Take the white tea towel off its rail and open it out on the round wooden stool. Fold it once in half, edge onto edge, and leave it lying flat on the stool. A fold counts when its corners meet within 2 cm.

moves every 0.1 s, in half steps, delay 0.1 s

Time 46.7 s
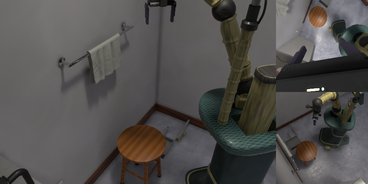C538 R525619532501600499597499524110e592597516

hold
R500502500
R500510500e500510500
R500518500e500522500
R500528500e498532501
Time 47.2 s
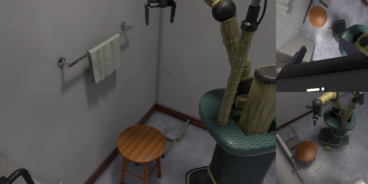C538 R525620532501600499597500524110e592598516

R500536500e500538500
R502544499e504538499
R502552499e510536498
R502546499e506538498
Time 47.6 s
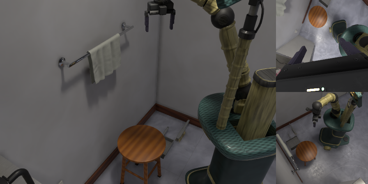C538 R525629532501600499597499524110e592605516

R500540500e498542501
R499542498e498542501
R500542500e500542500
R500538500e498542501
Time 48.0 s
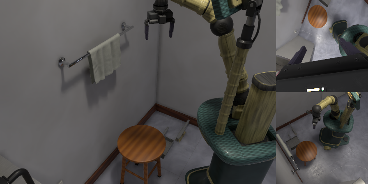C538 R525638532501600499597499524110e593614516

R500538500e498540501
R500538500e500540500
R500540500e502540499
R500540500e500540500
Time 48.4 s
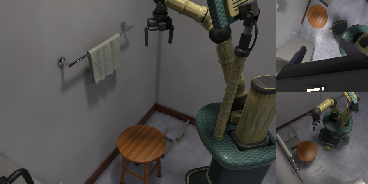C538 R525648532501600499597500524110e593623516

R500540500e500540500
R502538499e500540500
R502538499e500540500
R500540500e500540500
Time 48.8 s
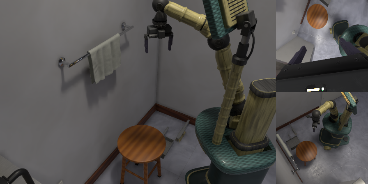C538 R525657532501600499597499524110e593632516

R500540500e500540500
R500538500e498540501
R500538500e500540500
R500540500e500540500
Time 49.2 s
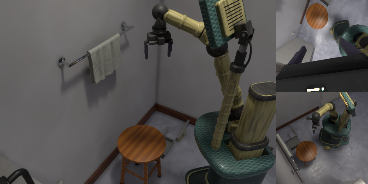C538 R525665532501600499597499524110e593641516

R499540498e500540500
R501538497e500540500
R500536500e498542501
R501530502e494544500
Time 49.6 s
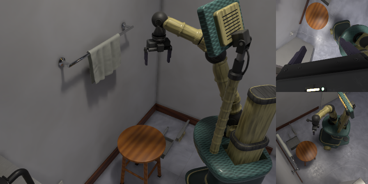C538 R525675532501600499597499524110e593650516

R500522500e492538501
R499512498e496520501
Re500504500
hold
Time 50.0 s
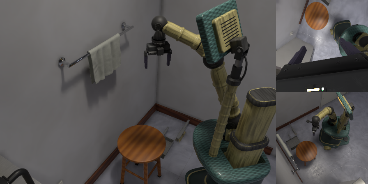C538 R525679532501600499597500524110e592657516

hold
R477530518505506518493
R453560533510514537486
R446572538511516545500
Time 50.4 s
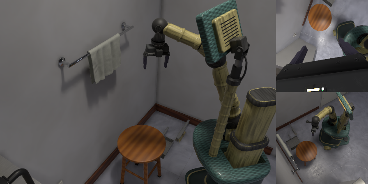C538 R521683535492600502598508521096e594656516

R442572540512516547493
R439574543512514547500
R439572543510514548493
R441572540508514548500
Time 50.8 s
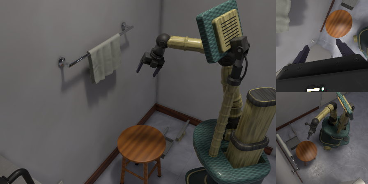C538 R508700543460591513591539512082e606652513

R444570539508514548493
R445568541506514549500
R445568541506512549500
R443570541505512547493
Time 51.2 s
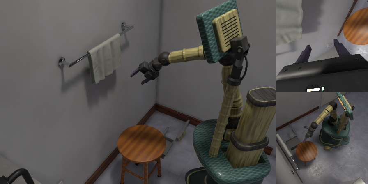C538 R497713551435573522576565506075e607651513

R442568540505512547500
R443564541506512549493
R441558542509512550500
R440552545509510550494
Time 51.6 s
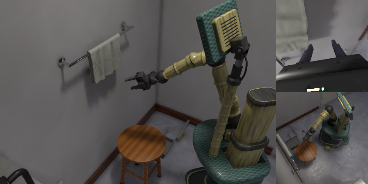C538 R483730561415541533545589504061e594656519

R439544543511510550500
R441532542511510551496
R445518536513508551500
R451504534515506550496
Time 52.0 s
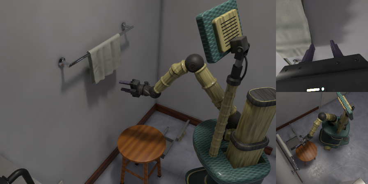C538 R471737570409509540514599508051e573672530

R456492530517504549500
R460488524519504548497
R467486519519504548500
R472486517517502549500
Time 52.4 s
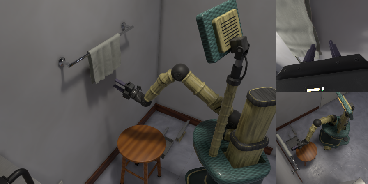C538 R461737577414471543479595521044e558691538

R478486515519502548500
R481486512519502548496
R482488509519502548500
R486490508515502539500
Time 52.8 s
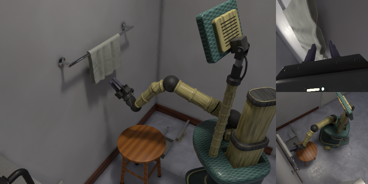C538 R456733581435434537444575535040e547713542

R494496502508502521500
R502496499503500507500
hold
hold
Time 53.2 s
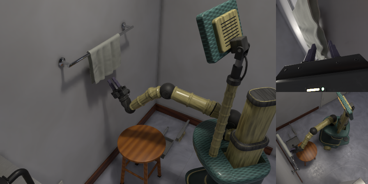C538 R455732582446423533434564540040e544727543

R494480502
R491462504
R493456503
R496460501
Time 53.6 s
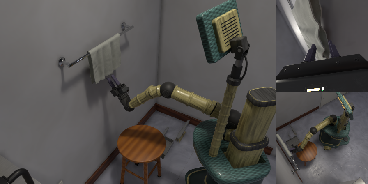C538 R453727582446423533434564540040e544725543

R498464501
R497468503500500500460
R490472506
R488476507
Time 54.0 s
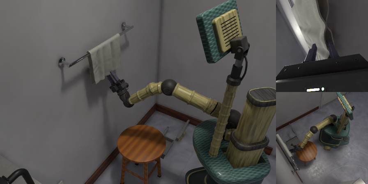C538 R452719583446423534434564540025e545720542

R493486505e496498491
R498494501e497498493
R499498498
hold
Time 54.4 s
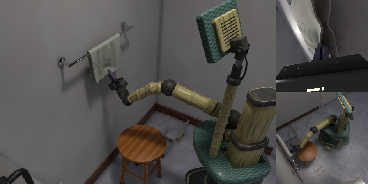C538 R451717584446423533434564540003e545719541

hold
hold
hold
hold
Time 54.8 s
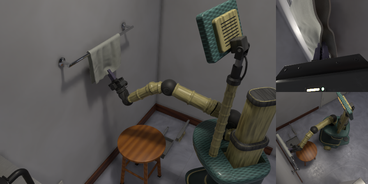C538 R451717584445423533434564540003e545719541

hold
hold
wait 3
R520528490493500488500
R538556481487500477500
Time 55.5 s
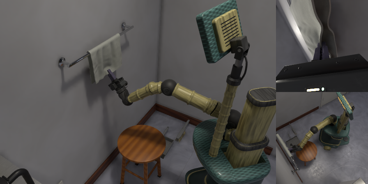C538 R451717584445423533434564540003e545719541

R549568477485500472500
R553582475481502469500
R563600469478502466500
R573628461477500462500e510476494
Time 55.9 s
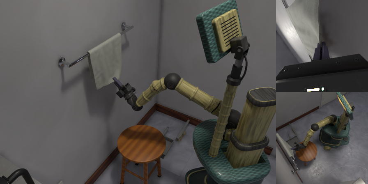C538 R461732579431440542449580531003e550706541

R581656454476500460500e498502494
R585672448476500460500e487526501
R589682446475500458500e479548506
R590686446475500458500e475564508
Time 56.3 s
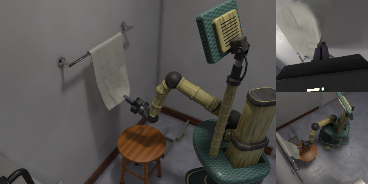C538 R476759570419467549472594518003e550706540

R594674444474502456500e477568507
R601648439471502453500e486544503
R608610436470500451500e496510501
R611568433469500448500e510474498
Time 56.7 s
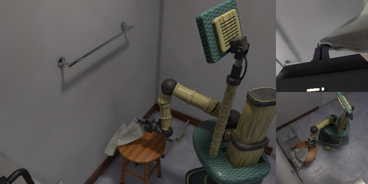C538 R499801556415509552508600496003e545719542

R595534442474500454500e514452499
R552514469486500475500e510472498
Re502490499
hold
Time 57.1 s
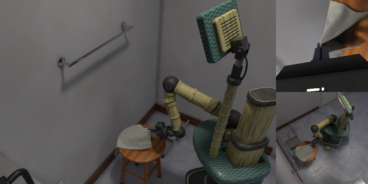C538 R518811545422541548536591479003e547713541

hold
R501500497
R501500497497500499500
hold
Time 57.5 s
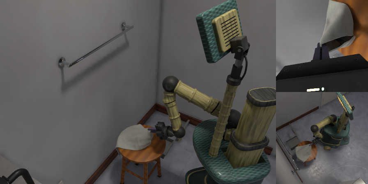C538 R518811545423542548536591479003e547713541

hold
R500498500
hold
hold
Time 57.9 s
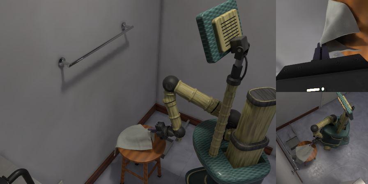C538 R518811544423543547536590478003e547713541

hold
hold
hold
hold
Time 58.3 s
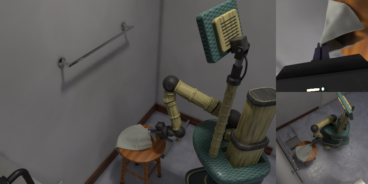C538 R518811544423543547536590478003e547712541

hold
hold
hold
hold
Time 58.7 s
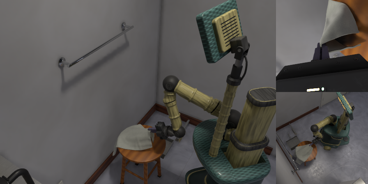C538 R518811544423543547536590478003e547712541

hold
hold
hold
hold
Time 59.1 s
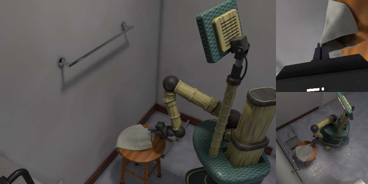C538 R518811544423543547536590478003e547712541

hold
hold
hold
hold
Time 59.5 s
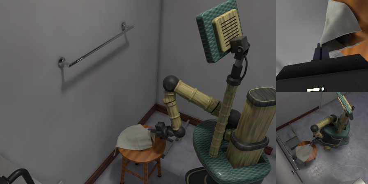C538 R518811544423543547536590478003e547712541

hold
hold
hold
hold
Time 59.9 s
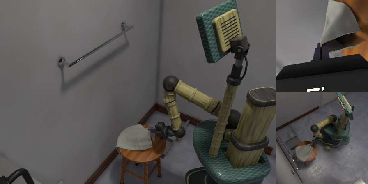C538 R518811544423543547536590478003e547712541

hold
hold
hold
hold
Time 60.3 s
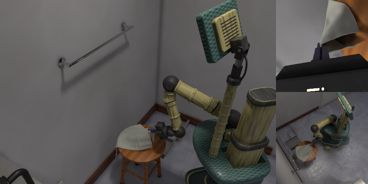C538 R518811544423543547536590478003e547712541

hold
hold
hold
hold
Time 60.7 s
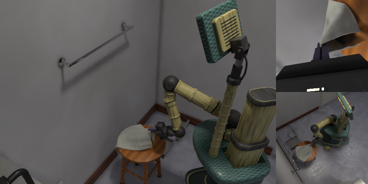C538 R518811544423543547536590478003e547712541

hold
hold
hold
R513504490485498484500
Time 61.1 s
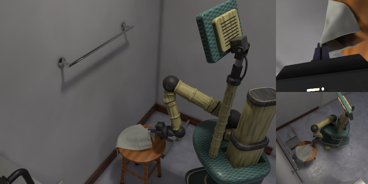C538 R518811544423543547536590478003e547712541

R529506480469494469500
R539504474464494463500
R540504471464494463500
R545504472465496460500
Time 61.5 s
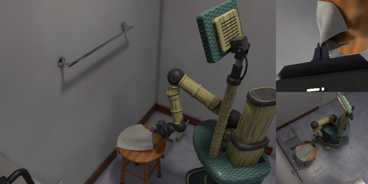C538 R523812541431563535552577464003e555700545

R547502471466498457500
R547502471470500456500
R547502471472500455500
R547500471474500454500
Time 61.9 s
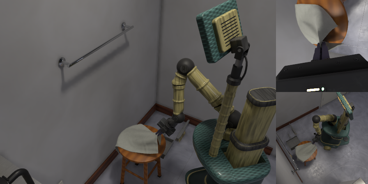C538 R533812534454587516572547449003e566685544

R547498471477498451500
R547498471480498450500
R546496474485498450500e467490382
R543494477489498450500e460508387
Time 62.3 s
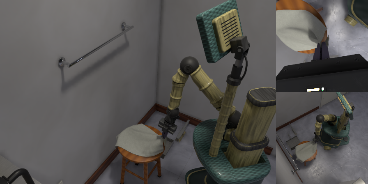C538 R543812528487599499583510445003e567677530

R544496481493496449500e457522401
R553508475495496453500e455536423
R564524466497498458500e455544445
R568538461501500470500e460546464
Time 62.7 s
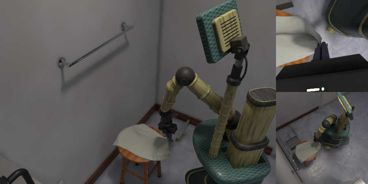C538 R553812523524597492581476447003e558681510

R570550460502500478500e461550477
R565558462502502482500
R558562467502502484500
R547566471501502487500
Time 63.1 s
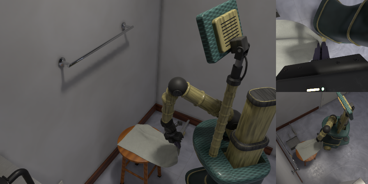C538 R568823514542591492575461446003e549692504

R541570478502502489500
R535574480504502488500
R530570482502502489500
R517542489502502493500
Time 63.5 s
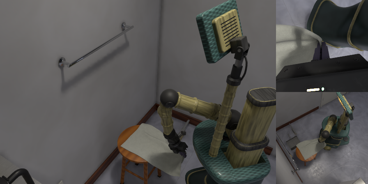C538 R578838509551586494570455445003e540710501

R506512498
hold
hold
hold
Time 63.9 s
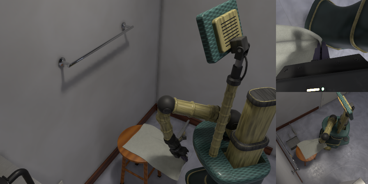C538 R580844507553585494568453444003e537717500

hold
hold
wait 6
R482464515498502505500
R465430531497504510500
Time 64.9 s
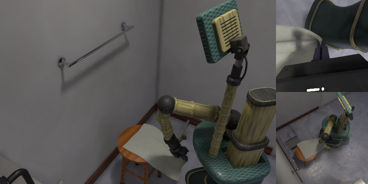C538 R580844507553585494568453444003e537717500

R459418537498506511500
R458420536498504511500
R452420538498502511500
R449420539498502511500
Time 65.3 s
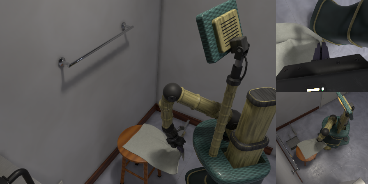C538 R571827515545589491571459443003e546697505

R443422541498500511500
R438426544498500511500
R430434546500500511500
R426444552501498513500
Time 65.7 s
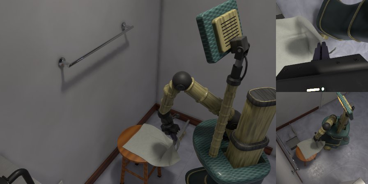C538 R561812523537592489574464443003e556683507

R419460557501498514500
R414474559501500514500
R412492560502500512500
R414508559502498512500
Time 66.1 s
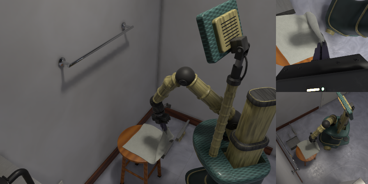C538 R541801536527596490577472443003e559680512

R418524555502498510500
R423536551500500506500
R427546550500500506500
R433552548
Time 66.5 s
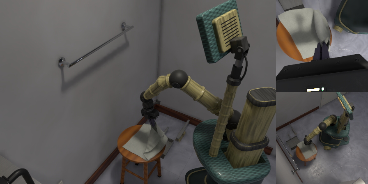C538 R525804547522597491579477444003e552691520

R439554541501500504500
R447556534
R454560531
R461558526
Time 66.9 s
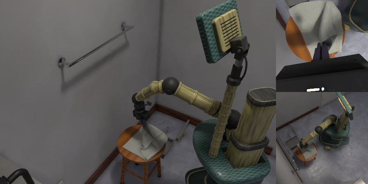C538 R511815557520598491580478444003e544707527

R476536516
R491512505
hold
R502498499501500502500
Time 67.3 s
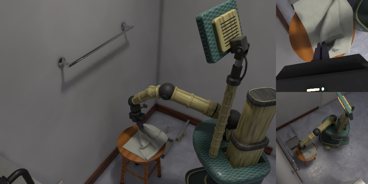C538 R504825562520598491580479444003e541718531

hold
hold
hold
R491522504
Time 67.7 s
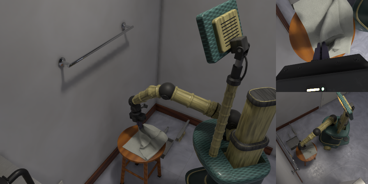C538 R504825562519598491580479443003e541717530

R482542509
R479552512
R481550512501500502500
R486546508
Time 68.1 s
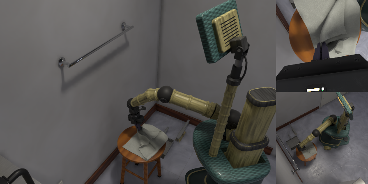C538 R501832564519598491580479444003e540726533

R490542506501500502527
R491540505
R491538505
R494522502
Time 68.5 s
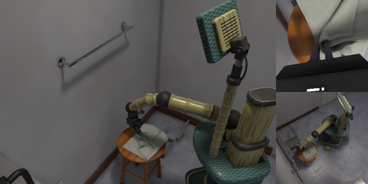C538 R498842565519598491580479443026e539737535

hold
hold
hold
R492480507
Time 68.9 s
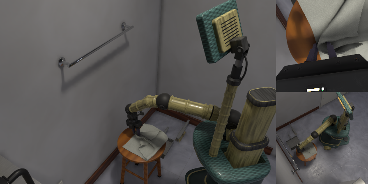C538 R498845566519598491580480443030e539740535

R484460515
R487442511
R497432503
R509424495
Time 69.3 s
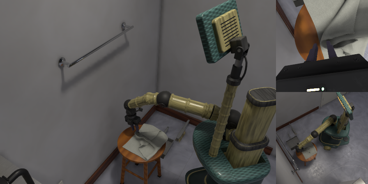C538 R495836568518598491580480443030e539737536

R519422488500500500504
R531422480
R537430475
R525456482
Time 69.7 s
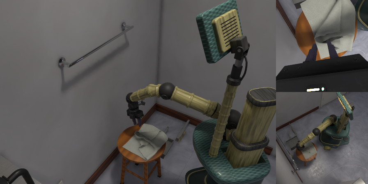C538 R500819564518598491580480444034e542719532

hold
hold
R500500500
R501500497500496500500
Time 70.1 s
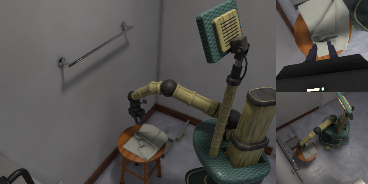C538 R502815563518598491580480443034e543712530

R508504488499470503500
R517508478497442508500
R522510474497430508500
R522512474497430508500
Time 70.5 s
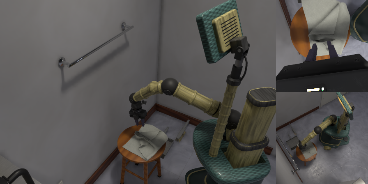C538 R505817560517598495594483470034e544709529

R520514473497430508500
R518514476497430510500
R518518474495430510500
R518522476495430508497
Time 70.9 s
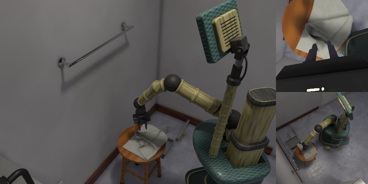C538 R509820554511599500597490523034e547702529

R518530476497430508500
R518536476497430508500
R518540476497430508500
R515538479497436508500
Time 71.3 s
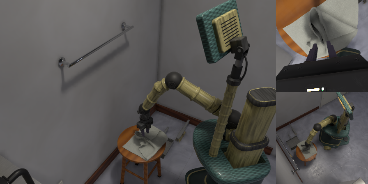C538 R513826549505600501576496565031e549701533

R508524486498460505500
R502508495
hold
hold
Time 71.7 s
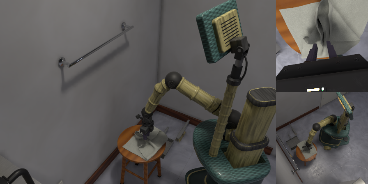C538 R515832546501600500552500586031e549703536

R496516501500500500490
R490534502500500500489
R492536501
R498530501
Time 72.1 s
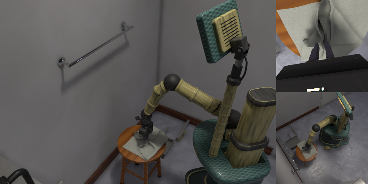C538 R513837546501600500552500585020e548706536

R498526501
R500526500501500502480
R503518503
R504510505
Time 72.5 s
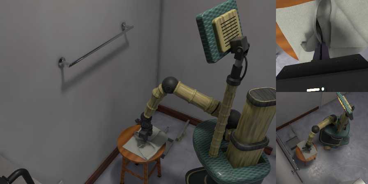C538 R513842546500600500552500585003e546712537

R501504504
hold
hold
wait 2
R494472502498514501500
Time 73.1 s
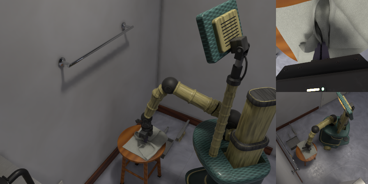C538 R514843547500600500552500585003e546713538

R486444503498528501500
R480434504499534498500
R474440504499538498500
R465446503501548497500
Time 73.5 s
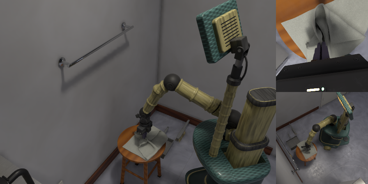C538 R510832547500600500568500573003e548706536

R458454501502558495500
R449464496504562494500
R448474494504562494500
R450488492502562495500
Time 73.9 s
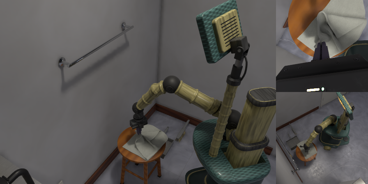C538 R500823547504600501593496537003e546704528

R451502489500562494500
R453516488500564494500
R454524486500562494500
R456534487500560494500
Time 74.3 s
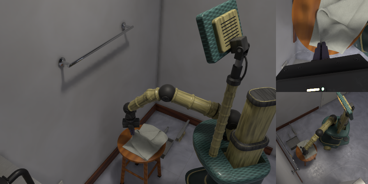C538 R490824545510600498599490489003e540714521

R459544488499558492500
R466552490497556493500
R473556491495548493500
R483552494497528497500
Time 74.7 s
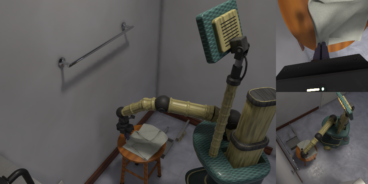C538 R482833543514599492587484453003e536733521

R490546497500510500500
R495526498
R498510501500500500500
hold
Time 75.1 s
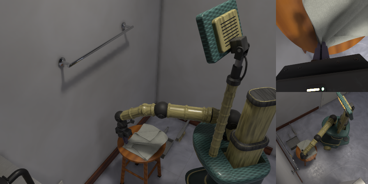C538 R479842542514598490580482443003e535746523

hold
hold
R496504501503512501500
R492508501503522503517
R492510501504524505500
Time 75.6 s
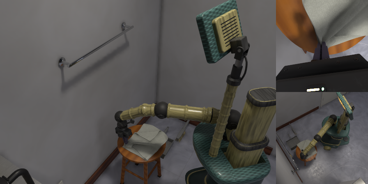C538 R479842542514598489579482442003e535747523

R492508501504524505500
R494504500
R498502501500504500500
hold
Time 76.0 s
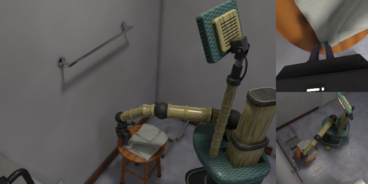C538 R477845542510599490568486428020e535748523

hold
hold
R481490507508500510500
R467478515515496518500
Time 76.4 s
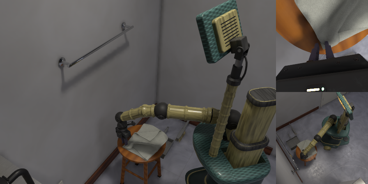C538 R477845542510599490568486428020e535748523

R481454512514488514500
R504434509507480508503
R526430507504472505500
R546442508503468501503
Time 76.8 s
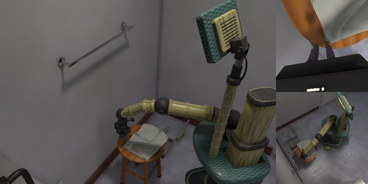C538 R474834545500600499576500436023e535735519

R557450508502466499500
R559454509500470500500
R538472504500482500500
R513492501
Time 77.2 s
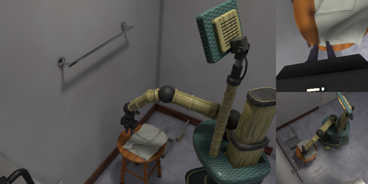C538 R486823547499600500589501455026e540714519

hold
R500498500499500498500
R500498500
hold
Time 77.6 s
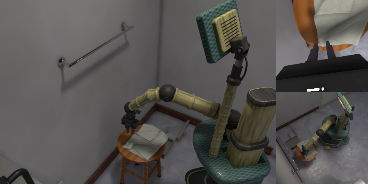C538 R487823547499600500590500456026e540713520

R503500497501496497500
R511504479505478481500
R519510460508458465500
R524512450509448458500
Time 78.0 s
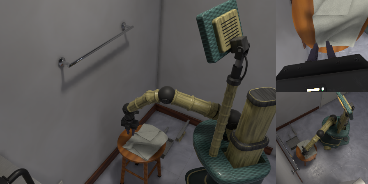C538 R488823544509600503594492467026e539714517

R525510454510448455500
R523512455512448454500
R522514457510446455500
R523518459510446455500
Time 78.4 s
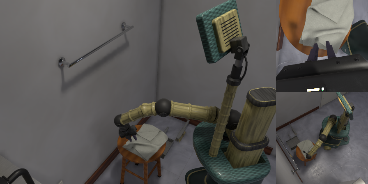C538 R493826534537591520592461504026e535727506

R522524462511448457500
R520534462511448457500
R520542464510448455500
R519548467510448455500
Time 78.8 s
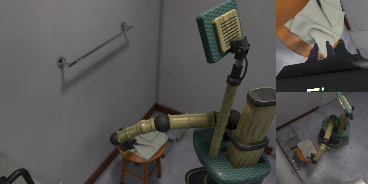C538 R498832525552573545566432533026e533744494

R516546470510452460500
R510528481506470476500
R504510494502490493500
hold
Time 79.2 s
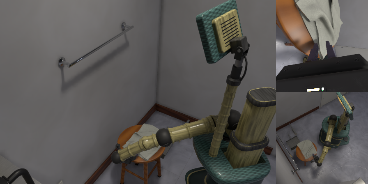C538 R501840520552557563537418544026e536764485

R500500500500500500500
hold
R501498497502498499500
R509498479509492495500
R518498459515484490497
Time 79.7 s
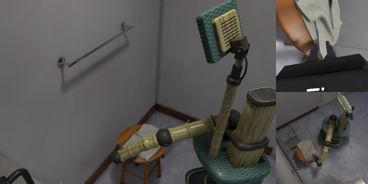C538 R501840520552557564536418544026e536764485

R525500454516480487500
R528504461516482487500
R530510471515486490500
R529514480512488493500
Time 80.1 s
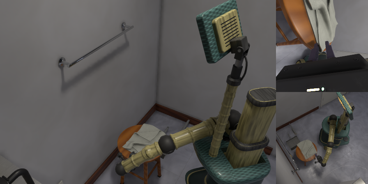C538 R506840511547544576523410538023e540766473

R517510489507494497500
hold
R500500500500500500497
hold
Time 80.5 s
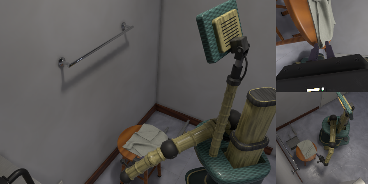C538 R510842508544538582518407533023e542768468

hold
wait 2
R507502508
R514504514
R514502514502500499500
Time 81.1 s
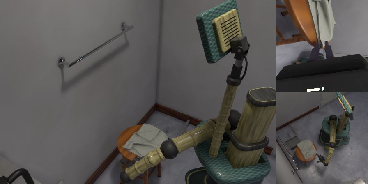C538 R510843509544538581518407533020e542767467

R510500513
R509498512
R506498510
R505496509
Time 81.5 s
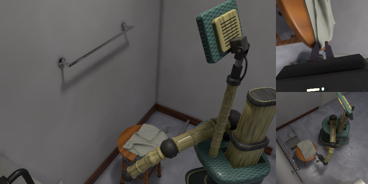C538 R513843512544537582518407532020e542765467

R505492509
R506490510
R509492512
hold
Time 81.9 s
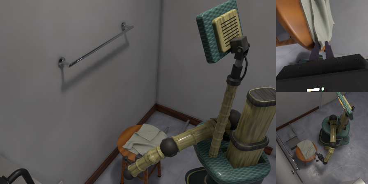C538 R514841514544537582518407532020e541762466

R501500502499500498480
R499504498
R499506496
R499504496
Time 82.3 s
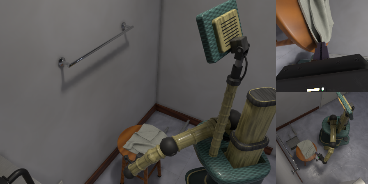C538 R515841515544537582517407533002e541761467

R500502500
hold
hold
hold
R500498496511510522500
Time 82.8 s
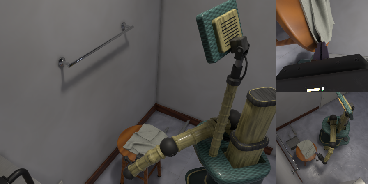C538 R514842515544537582517407533002e541762467

R503498492520518541500
R505498490524520546500e513504473
R503496490524522546500
R503498490523520547500
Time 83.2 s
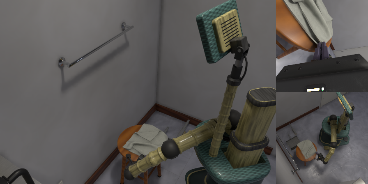C538 R515842513544537582546413515002e543762463

R503498490523520547500
R505498490524522546500e506502489
R505500492524522544500e503498497
R506500493524520544500e498494501
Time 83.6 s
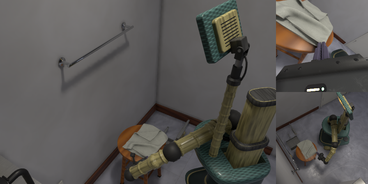C538 R516842511544538581574434490002e545763460

R505502492524522546500e502494499
R505502492523522547500e499496498
R506502493521520543500e498494501
R505500496515512527500e499494503
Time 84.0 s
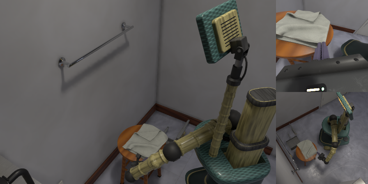C538 R517842510544538581588462470002e545762459

hold
R500500500501500502500
hold
hold
R500500500500500500511
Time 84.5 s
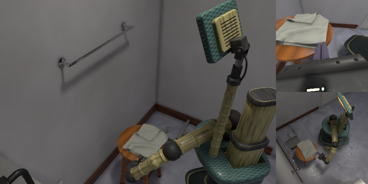C538 R517842509544538582590475463002e544761460

hold
hold
hold
R499498496
R490490485498500501500
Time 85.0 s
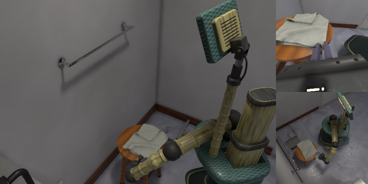C538 R517842509544538582590475463013e544761460

R480480476493496498503
R472472487477480496500e492424501
R467468504457464495504
R467466515448458494500
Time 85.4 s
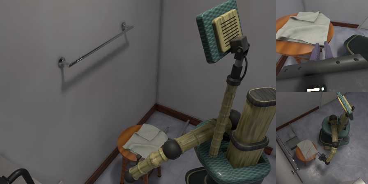C538 R514840506541541581591473468016e544754459

R467470521448456494500
R466478528449456496500
R465484537449458496500
R465490543448458494500
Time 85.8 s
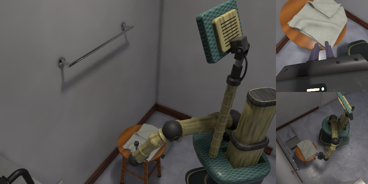C538 R506833511516573567592465516020e542726467

R468494549448458494504
R468498549448458494500
R469500546450460494500
R468508549457464495500
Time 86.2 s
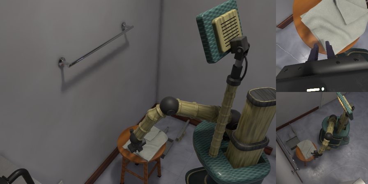C538 R499831520503593536579476556024e540710495

R465516552463470497500
R465528552467474498500
R468532549471478496500
R480522531482486498500
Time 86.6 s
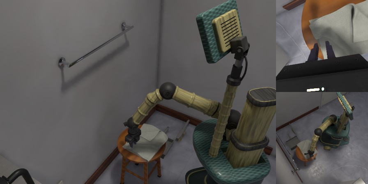C538 R491834531499600508562494578024e542715529

R494508511
hold
hold
R501514504
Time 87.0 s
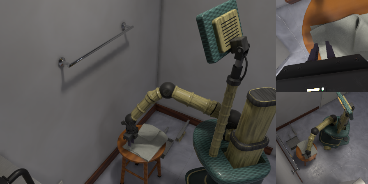C538 R488837535500600500557500582024e543721538

R502524506
R501526504
R497518503
R493514505
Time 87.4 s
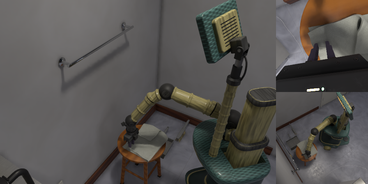C538 R489841536500600500557500582024e542725538

R492514507
R494512507
R496508506
hold
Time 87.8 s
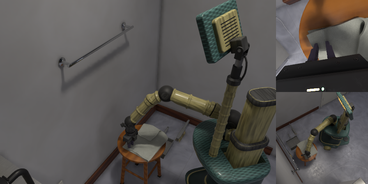C538 R487844537500600500557500582024e541728538

hold
hold
R496500501
R494500502
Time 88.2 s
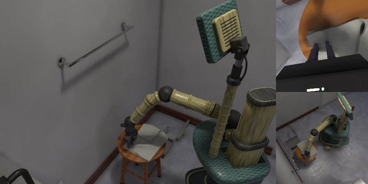C538 R487845538500600500557500582024e541729539

R493500503
R491500505
hold
R499500503
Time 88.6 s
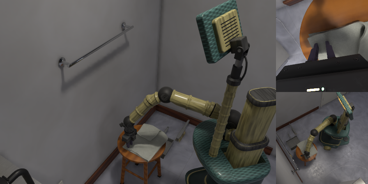C538 R485845539500600500557500582024e541731539

hold
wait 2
R500502500
hold
R500502500
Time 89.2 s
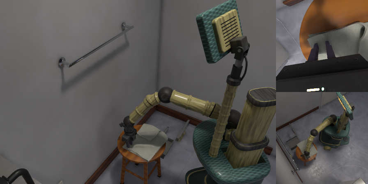C538 R485846539500600500557500582024e541731539

R500504500
hold
R499504498
R495504498
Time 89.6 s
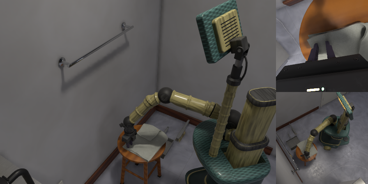C538 R485846539500600500557500582024e541732539

R490504497
R483502494
R476502492
R474502493
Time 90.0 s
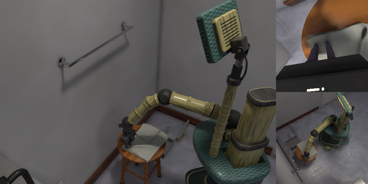C538 R482847538500600500557500582024e540734538

R476502492
R476502492
R478504493
R488502496
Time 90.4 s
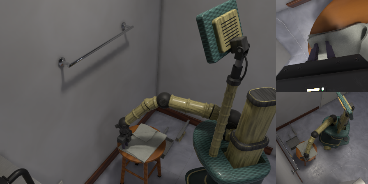C538 R477847537500600500557500582024e539738535

R495502498500500500500
hold
hold
R505472502
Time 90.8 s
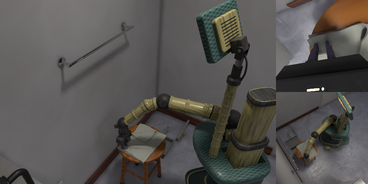C538 R476847537500600500557500582024e538740535

R516446509500500500505
R544444524500504500500
R573460538500506500503
R587474548500508500500
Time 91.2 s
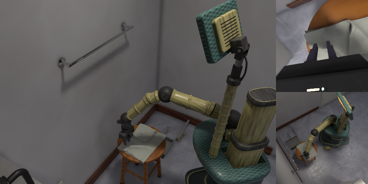C538 R481838539500600500558500581029e541729538

R589486547
R588504543499504498500
R581518537
R558534527500500500500
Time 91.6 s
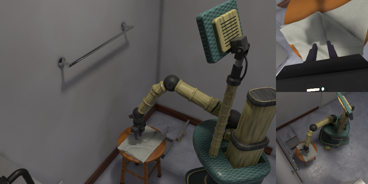C538 R503836550500600500562500579032e549715546

R534544517
R516530507
R503508503
hold
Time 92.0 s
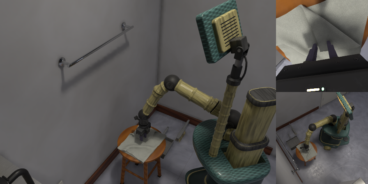C538 R509843553500600500562500579032e550717549

hold
R499500498
R499500496
R496502495
R496502495
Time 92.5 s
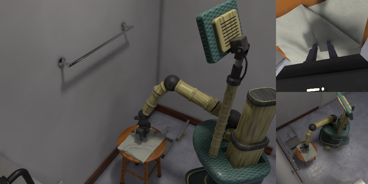C538 R509843553500600500562500579032e550717549

R499502498
hold
R500502500
R500502500
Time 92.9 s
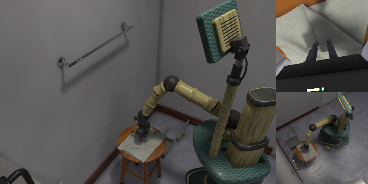C538 R508843552500600500562500579032e549717549

R500502500
R500502500
R500502500
R500502500
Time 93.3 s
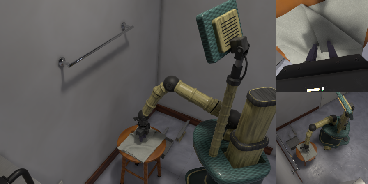C538 R508844552500600500562500579032e549718549

R500502500
hold
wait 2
R500500500
R500504500
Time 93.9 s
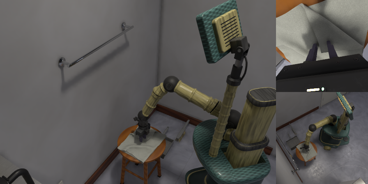C538 R508845552500600500562500579032e549718549

R500506500
hold
R500502500
hold
R500502500
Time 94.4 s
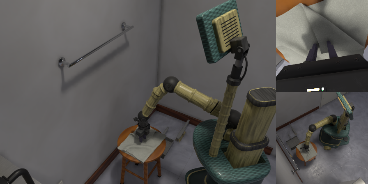C538 R508846552500600500562500579032e549719549

R500502500
hold
R500502500
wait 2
R503502501500500500496
R503502503500500500490
R504500505
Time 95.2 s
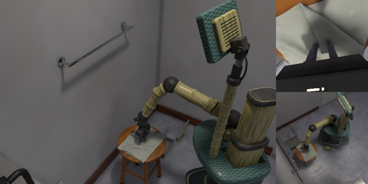C538 R509846552500600500562500579029e549719549

R504500505498500501495
R505502507
R505502507500500500493
R506500504
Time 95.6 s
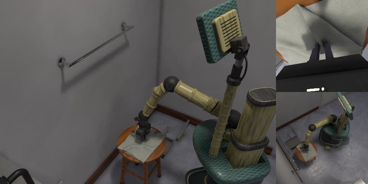C538 R509846553500600500562500579017e550719550

R506500504500500500494
R504502505500500500494
R504502505
hold
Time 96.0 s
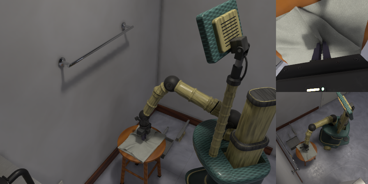C538 R510846555500600500562500579008e550719551

hold
hold
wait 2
R500492500
R500482500
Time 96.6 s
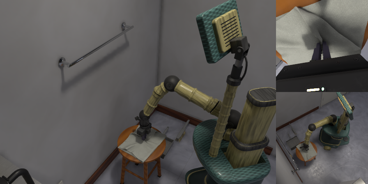C538 R511846555500600500562500579008e550719551

R500476500
R500478500
R500486500
hold
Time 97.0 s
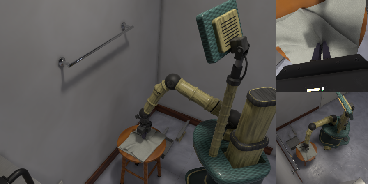C538 R511841555500600500562500579007e551715551

hold
hold
R500504500501500497506
R500508500
R500506500
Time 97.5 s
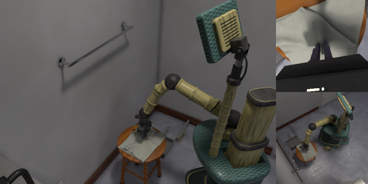C538 R511842555501600500562499579014e551715550

hold
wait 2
R504500494499500503493
R508500488499500503493
hold
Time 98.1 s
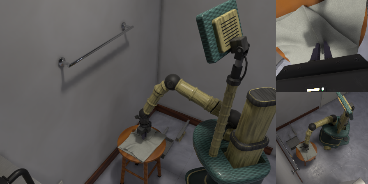C538 R511842555501600500562499579013e551716550

hold
hold
hold
R497508503
R495516508
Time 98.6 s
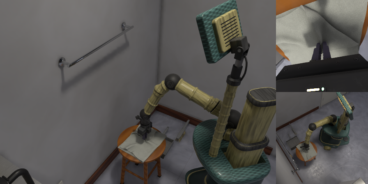C538 R512842553500600500562500579008e551715550

R497518508
R499514503500502500505
R497506499
R497502497500500500506
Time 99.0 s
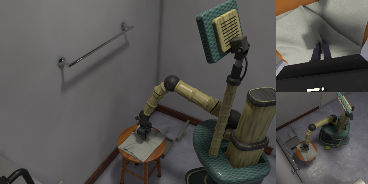C538 R511846555500600500562500578013e550719551

R496500495
R496500495500500500506
R495500493
R495502493500500500506
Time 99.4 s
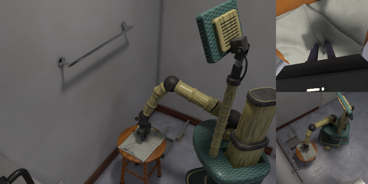C538 R510846554500600500562500578025e550719550

R495502493
R496500495500500500506
R496500495
R496500495500500500506
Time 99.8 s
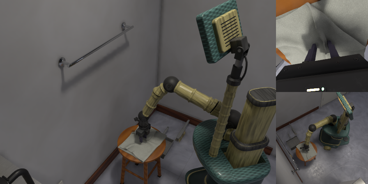C538 R509846553500600500562500578037e549719549

R496500495
R496500495
hold
hold
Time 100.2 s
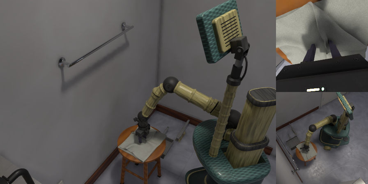C538 R508846552500600500562500578043e548719548

R500488500
R502474499498500501493
R510462503498500501495
R516460507
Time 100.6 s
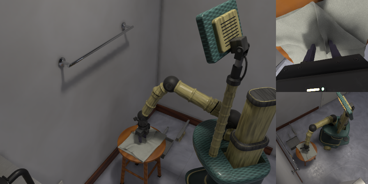C538 R508844551500600500562500578043e549717548

R510472505
hold
hold
hold
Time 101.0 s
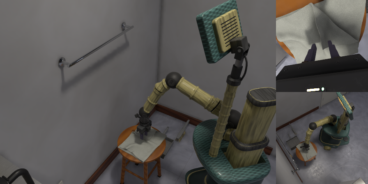C538 R510837552500600499562501578038e552711549

hold
hold
R502506506495498504500
R504514509491498510500
R507522512487500511500
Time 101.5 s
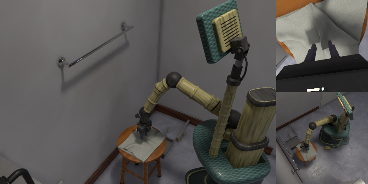C538 R510838553498600497562504579038e553712551

R505524509487500511500
R504522505492500507500
R503516501
R500508500
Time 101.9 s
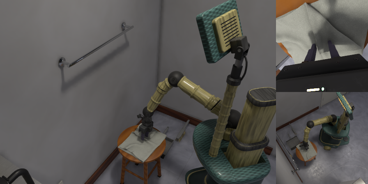C538 R511843554491599490561513578038e557717560

R501502502500500500494
R503500501498500501500
R503500503496500501491
R504500505495500504500
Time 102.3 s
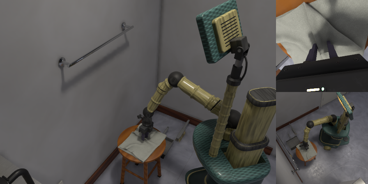C538 R512844555491599489561514578026e557718561

R505498507493500505494
R505498507493500505500
R504500505493500505495
R503500503495500504500
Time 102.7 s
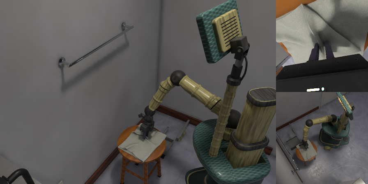C538 R513844556487598484560520577015e561719566

R504500505495500504500
hold
hold
hold
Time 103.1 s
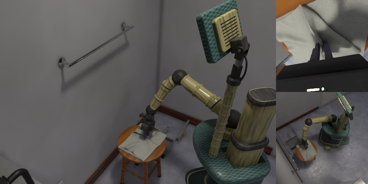C538 R513844557485597481560524576015e564720570

hold
hold
R501498497488500509503
R501496497477500518500
R503496501473500519500
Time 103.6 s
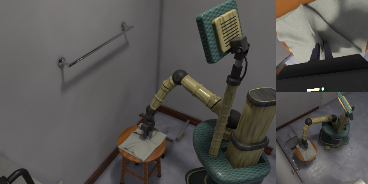C538 R513844556484597480560525576015e567722572

R501496502475500518500
R503494503481500516500
R503490503487500511491
R501492502493500505491
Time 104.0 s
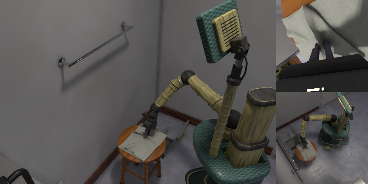C538 R513843557470588462554548569018e582732586

R501498504498500501492
R503500501500500500495
hold
hold
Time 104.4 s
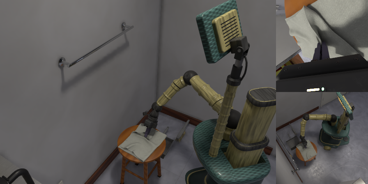C538 R514842557468586460553551568003e586733588

hold
R497478503512500491500
R495458508521500483500
R495466504516500487500
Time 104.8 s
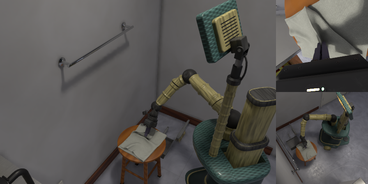C538 R513839558472589464555545570003e583730586

R499488503
R501498502
hold
R500500500502500499500
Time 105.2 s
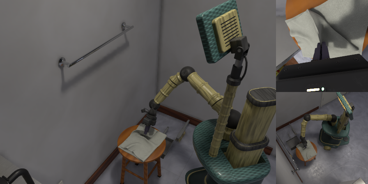C538 R513836558476592469557540572003e578721581

R500500500
hold
hold
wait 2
R497484510507480495500
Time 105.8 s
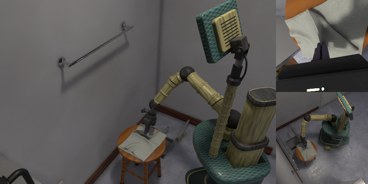C538 R513836558476592469557539572003e578721581

R495470521514460492500e493490492
R493466526516454492500e489490489
R494468528516454492500
R493472526515454494500
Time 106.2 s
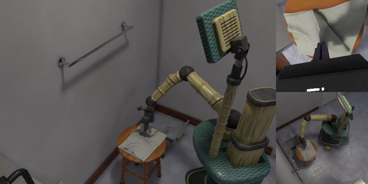C538 R513832561485595471543532584003e576719579

R495478530514452497500
R495484532512452498500
R494490534512452498500
R495496536511452500500
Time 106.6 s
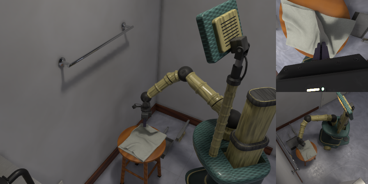C538 R511826569498598479506521598003e573719577

R493500537509452501500
R494508539506452500500
R494514539504450499500
R494518541502450499500
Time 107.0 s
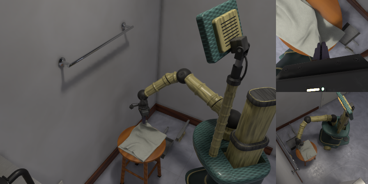C538 R510826577505599486470515594003e572724577

R494522539501450502500
R495530536500450500500
R497534536499452498500
R497536531499458498500e490554497
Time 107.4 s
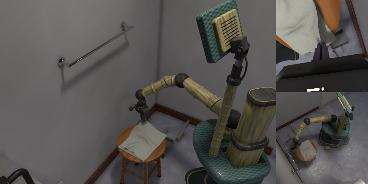C538 R509831586510599489437515576003e569733578

R498536527500466500500e490550497
R499536520500476500500e492540495
R499532513502486499500e493532494
R499518509502494499500
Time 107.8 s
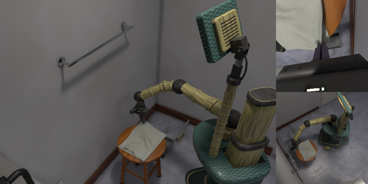C538 R508839592513599491419516557003e567744577

R499504503
hold
hold
hold
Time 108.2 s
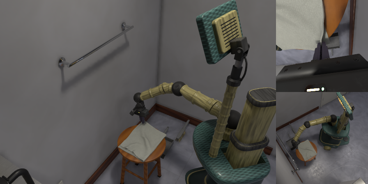C538 R508842593514599492418516555003e566747576

R497508497499498503517
R493514494
R495510493
R495502498
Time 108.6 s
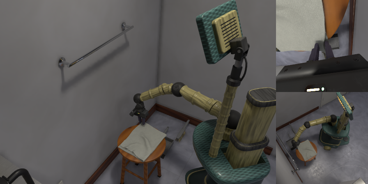C538 R507844592513599492417515554020e566748576

R483494511
R470486518
R474462504500504500500
R483442485501512502500
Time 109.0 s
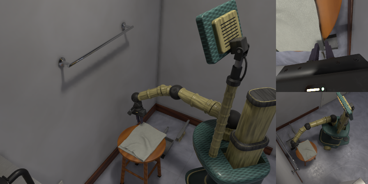C538 R504842594513599492417515554020e563752573

R489444472504528505500
R492460462506544504500
R493468455504550505500
R492470452505550507500
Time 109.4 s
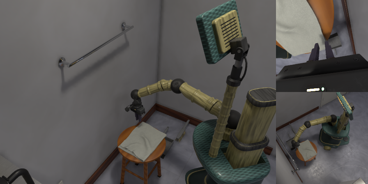C538 R500831587508599492433511574020e564740574

R491474450507552506500e505446496
R487480445506552504505
R488488447503552503500
R487496451503552501510
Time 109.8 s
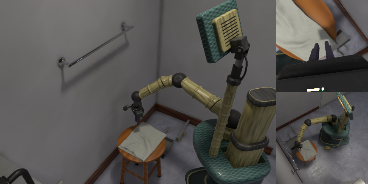C538 R498826577502600495462506592020e564728572

R485498450503552501500
R484502448502552499505
R485504446502552499500
R483506446503552501504
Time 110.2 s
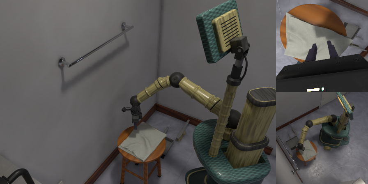C538 R495826565500600497506503600035e559722565

R483508444503552501500
R483508446502552499505
R483508446502552499500
R484506448502548499500
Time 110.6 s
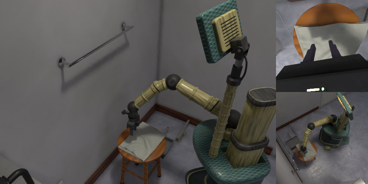C538 R491828552500600499545501589044e553719555

R490504468500530500500
hold
hold
hold
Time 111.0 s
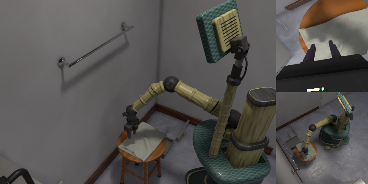C538 R489829547500600500560500580044e549718549

R475520480512504491506e470536460
R451542461521510483510
R448552454521510483500
R461548466517506489500
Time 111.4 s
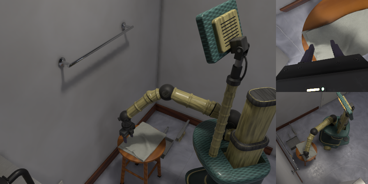C538 R484834543507600507563490577054e542727540

R473548476510504494500
R485546484
R493528494
hold
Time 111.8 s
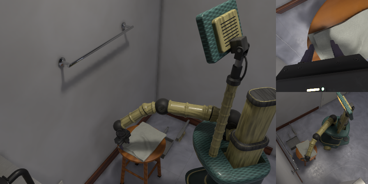C538 R478845537513598515565480574054e536744528

hold
hold
R502500506
R502504510
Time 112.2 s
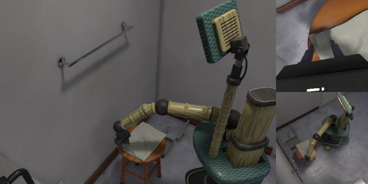C538 R477845537513598515565480574054e536745528

R500506506
R501506502
R502504499
hold
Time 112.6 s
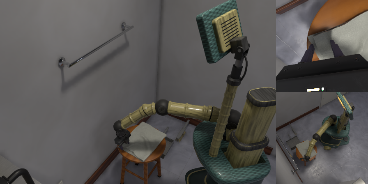C538 R478846538513598515565481574054e536746528

hold
R501506497502500499496
R500508496501500497492
R500506496
R499506496501500497496
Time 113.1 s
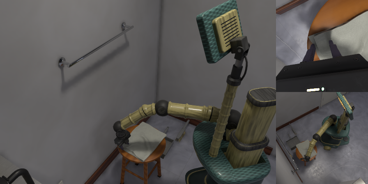C538 R477847538513598515565480574045e536747528

R498506494
R499506496503500497496
R499506496
R499506496503500497500
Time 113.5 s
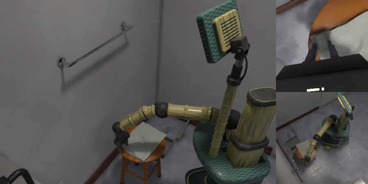C538 R477847537514598516564478573036e536749526

hold
R501506497
hold
hold
R501508497498500501500
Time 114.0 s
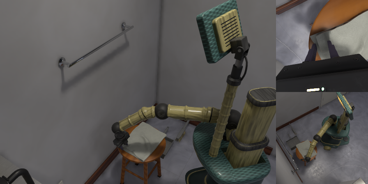C538 R476847537515597517564477573036e536751525

R501508497496500501496
R500508496500500500500
R500508496503500497496
R500508494503500497500
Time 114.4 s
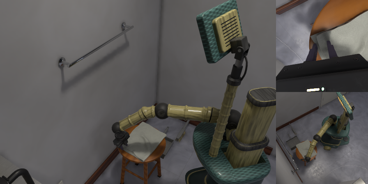C538 R476847536515597517565478573028e536750525

R500506496503500497497
R499508496504500494500
R499506496506500493500
hold
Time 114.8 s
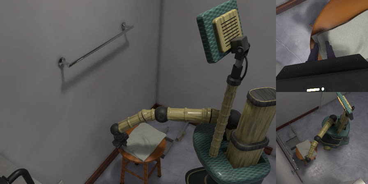C538 R476847536517597519564474572024e535754522

R501508497
hold
hold
R501500497
R502494499498498501506
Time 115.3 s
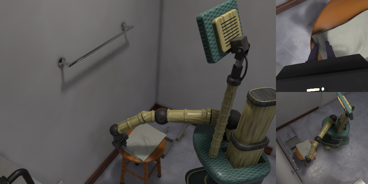C538 R475847536519596521564472572024e535756520

R496492506492488507500
R492494512484482513508
R496498512480486514500
R504504509480496514500
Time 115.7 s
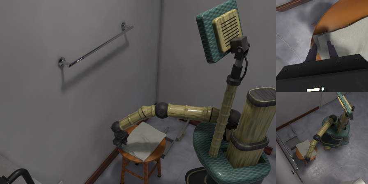C538 R475846537511598514559482579034e536749525

R504508505487500510500
R501512502493500505500
hold
hold
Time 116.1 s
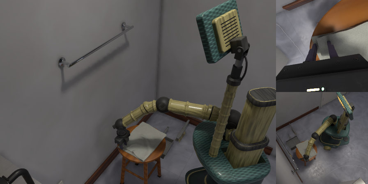C538 R475847538504600506559493581034e538745533

hold
hold
R503504501497500503496
R503502503495500504490
R504502505495500504490
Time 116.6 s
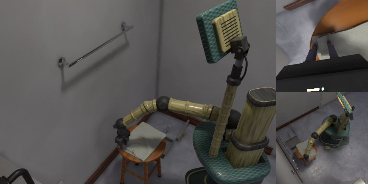C538 R475847538503600504559495581034e538744534

R504504505496500501490
R505504507498500501500
R506504504498500501490
R506502504496500501490
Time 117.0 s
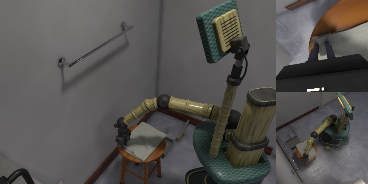C538 R476847539501600502559498581016e539743537

R504504505496502501500
R503504503498502501500
hold
hold
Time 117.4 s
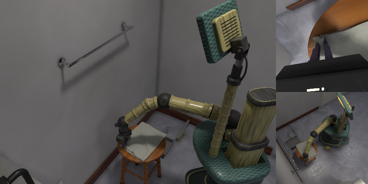C538 R476847540500600500559500580015e540742539

R503502501486500508500
R503500501478498515505
R503500501485498510500
R499502496496500501500
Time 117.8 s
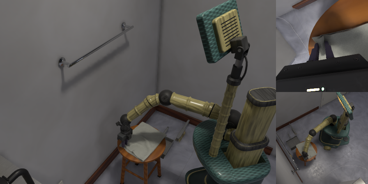C538 R476846540493599491558512580019e543741545

hold
hold
hold
R502502499488500509500
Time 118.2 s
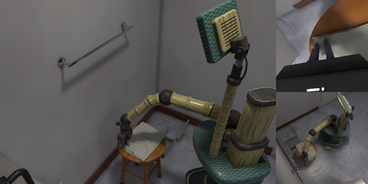C538 R476846539493599490559512580020e543741545

R503500501478502515500
R503498503473502519500
R503500501473500519500e545526573
R503500501473500519500
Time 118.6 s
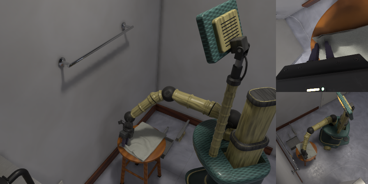C538 R476846540483596478557528577019e548741555

R503502501474500516500
R503502501485500510500
hold
hold
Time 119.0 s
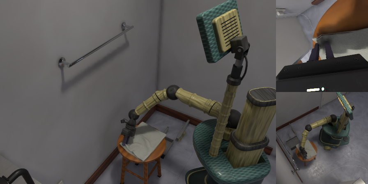C538 R476845540472589463553547571019e556747566

hold
R501504497500500500504
hold
R501504497
hold
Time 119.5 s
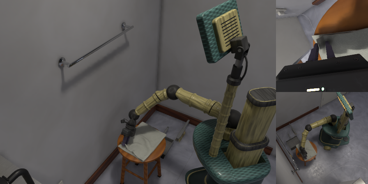C538 R476844540471588463553547571023e557747566

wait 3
R503506501499498498493
R503508503499498498490
R506508504
R504504505500502500494
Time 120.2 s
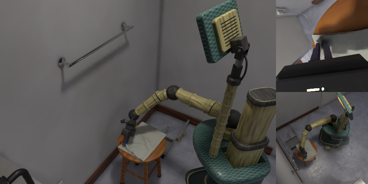C538 R476845540472588462552547571013e557748566

R504506505500502500494
R503502503
R503502503
hold
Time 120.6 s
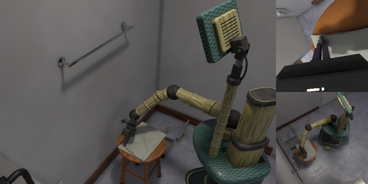C538 R477845541472588462553547571005e557748567

hold
R503480497
R504458494
R504446494
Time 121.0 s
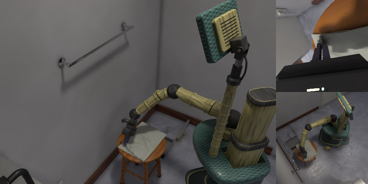C538 R477842540472588462553547571005e558746568

R503448492
R505448492
R505452492
R502470495
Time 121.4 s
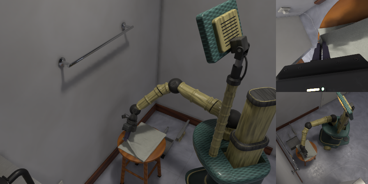C538 R478831539472588463553547571005e559735568

hold
hold
hold
hold
R491522499
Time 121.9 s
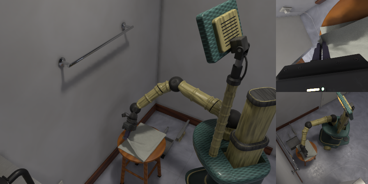C538 R479829538472588462553547571005e559732568

R482542498
R481550496
R484546498
R486540497
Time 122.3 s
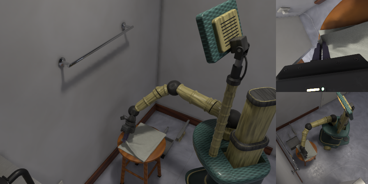C538 R476835538472588462553547571005e557740566

R490532497
R496518500
hold
hold
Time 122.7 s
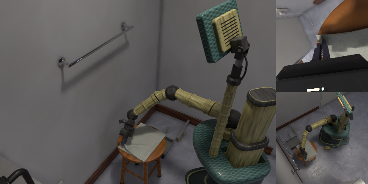C538 R474843538472588462553547571005e555747564

hold
R498504501
R498508501500500500509
R499504496
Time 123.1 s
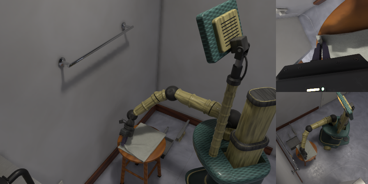C538 R473844538472588462553547571005e554747564

R497498493500500500513
R495496491
R495496491500500500512
R495494491
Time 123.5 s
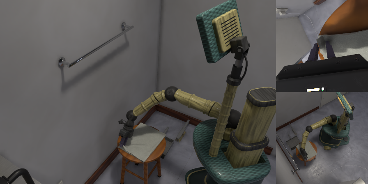C538 R472844536472588462553547571034e554747563

R495492491
R495480493
R499466498502498499500
R511452502512498491500
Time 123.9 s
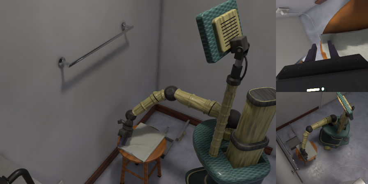C538 R471840535472588462553547571036e553745562

R524444501523500482500
R540442497531500480500e485400456
R558450499530500478500e493402455
R571466505530500478500e496412452
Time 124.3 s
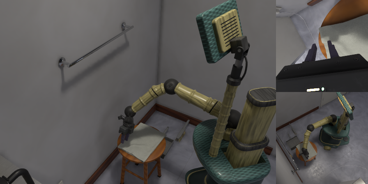C538 R478829535484596479557527578036e551728556

R571480507528500478500
R547492505516500487500
R518498502
hold
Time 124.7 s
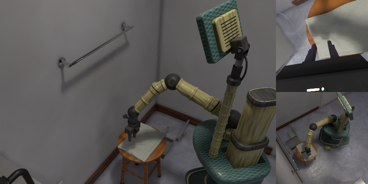C538 R490825536495600494559508580036e550713547

hold
R531472480503500497519
R559444458507500495538
R568432450509500495500
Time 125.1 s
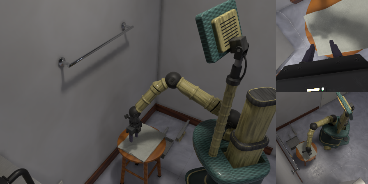C538 R495821533497600496559505580060e551709546

R570436454506500493517
R572436453504500494500
R573436450503500497511
R570436449
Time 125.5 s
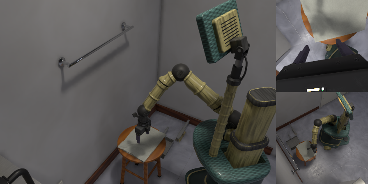C538 R510807522500600500559500581097e558690536

R571436451499502498511
R574438452
R568442454
R540464471
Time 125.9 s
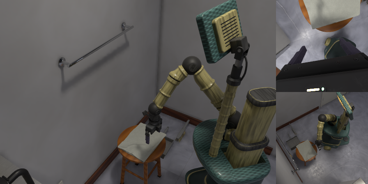C538 R526793512500600501560499580109e569674528

R513488490
hold
hold
hold
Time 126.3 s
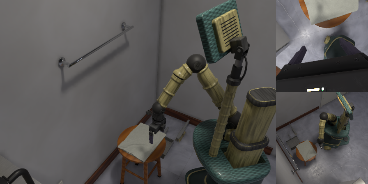C538 R529790509501600500560499580109e574669526

hold
hold
hold
hold
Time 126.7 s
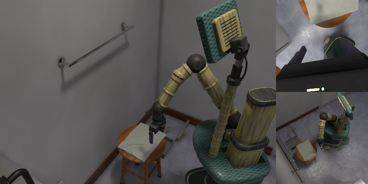C538 R529790509501600500560499580109e574669526

hold
hold
hold
hold
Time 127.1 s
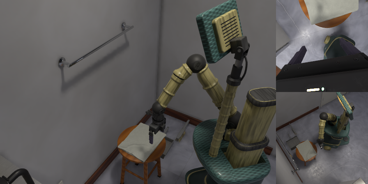C538 R529790509501600500560499580109e574669526

done
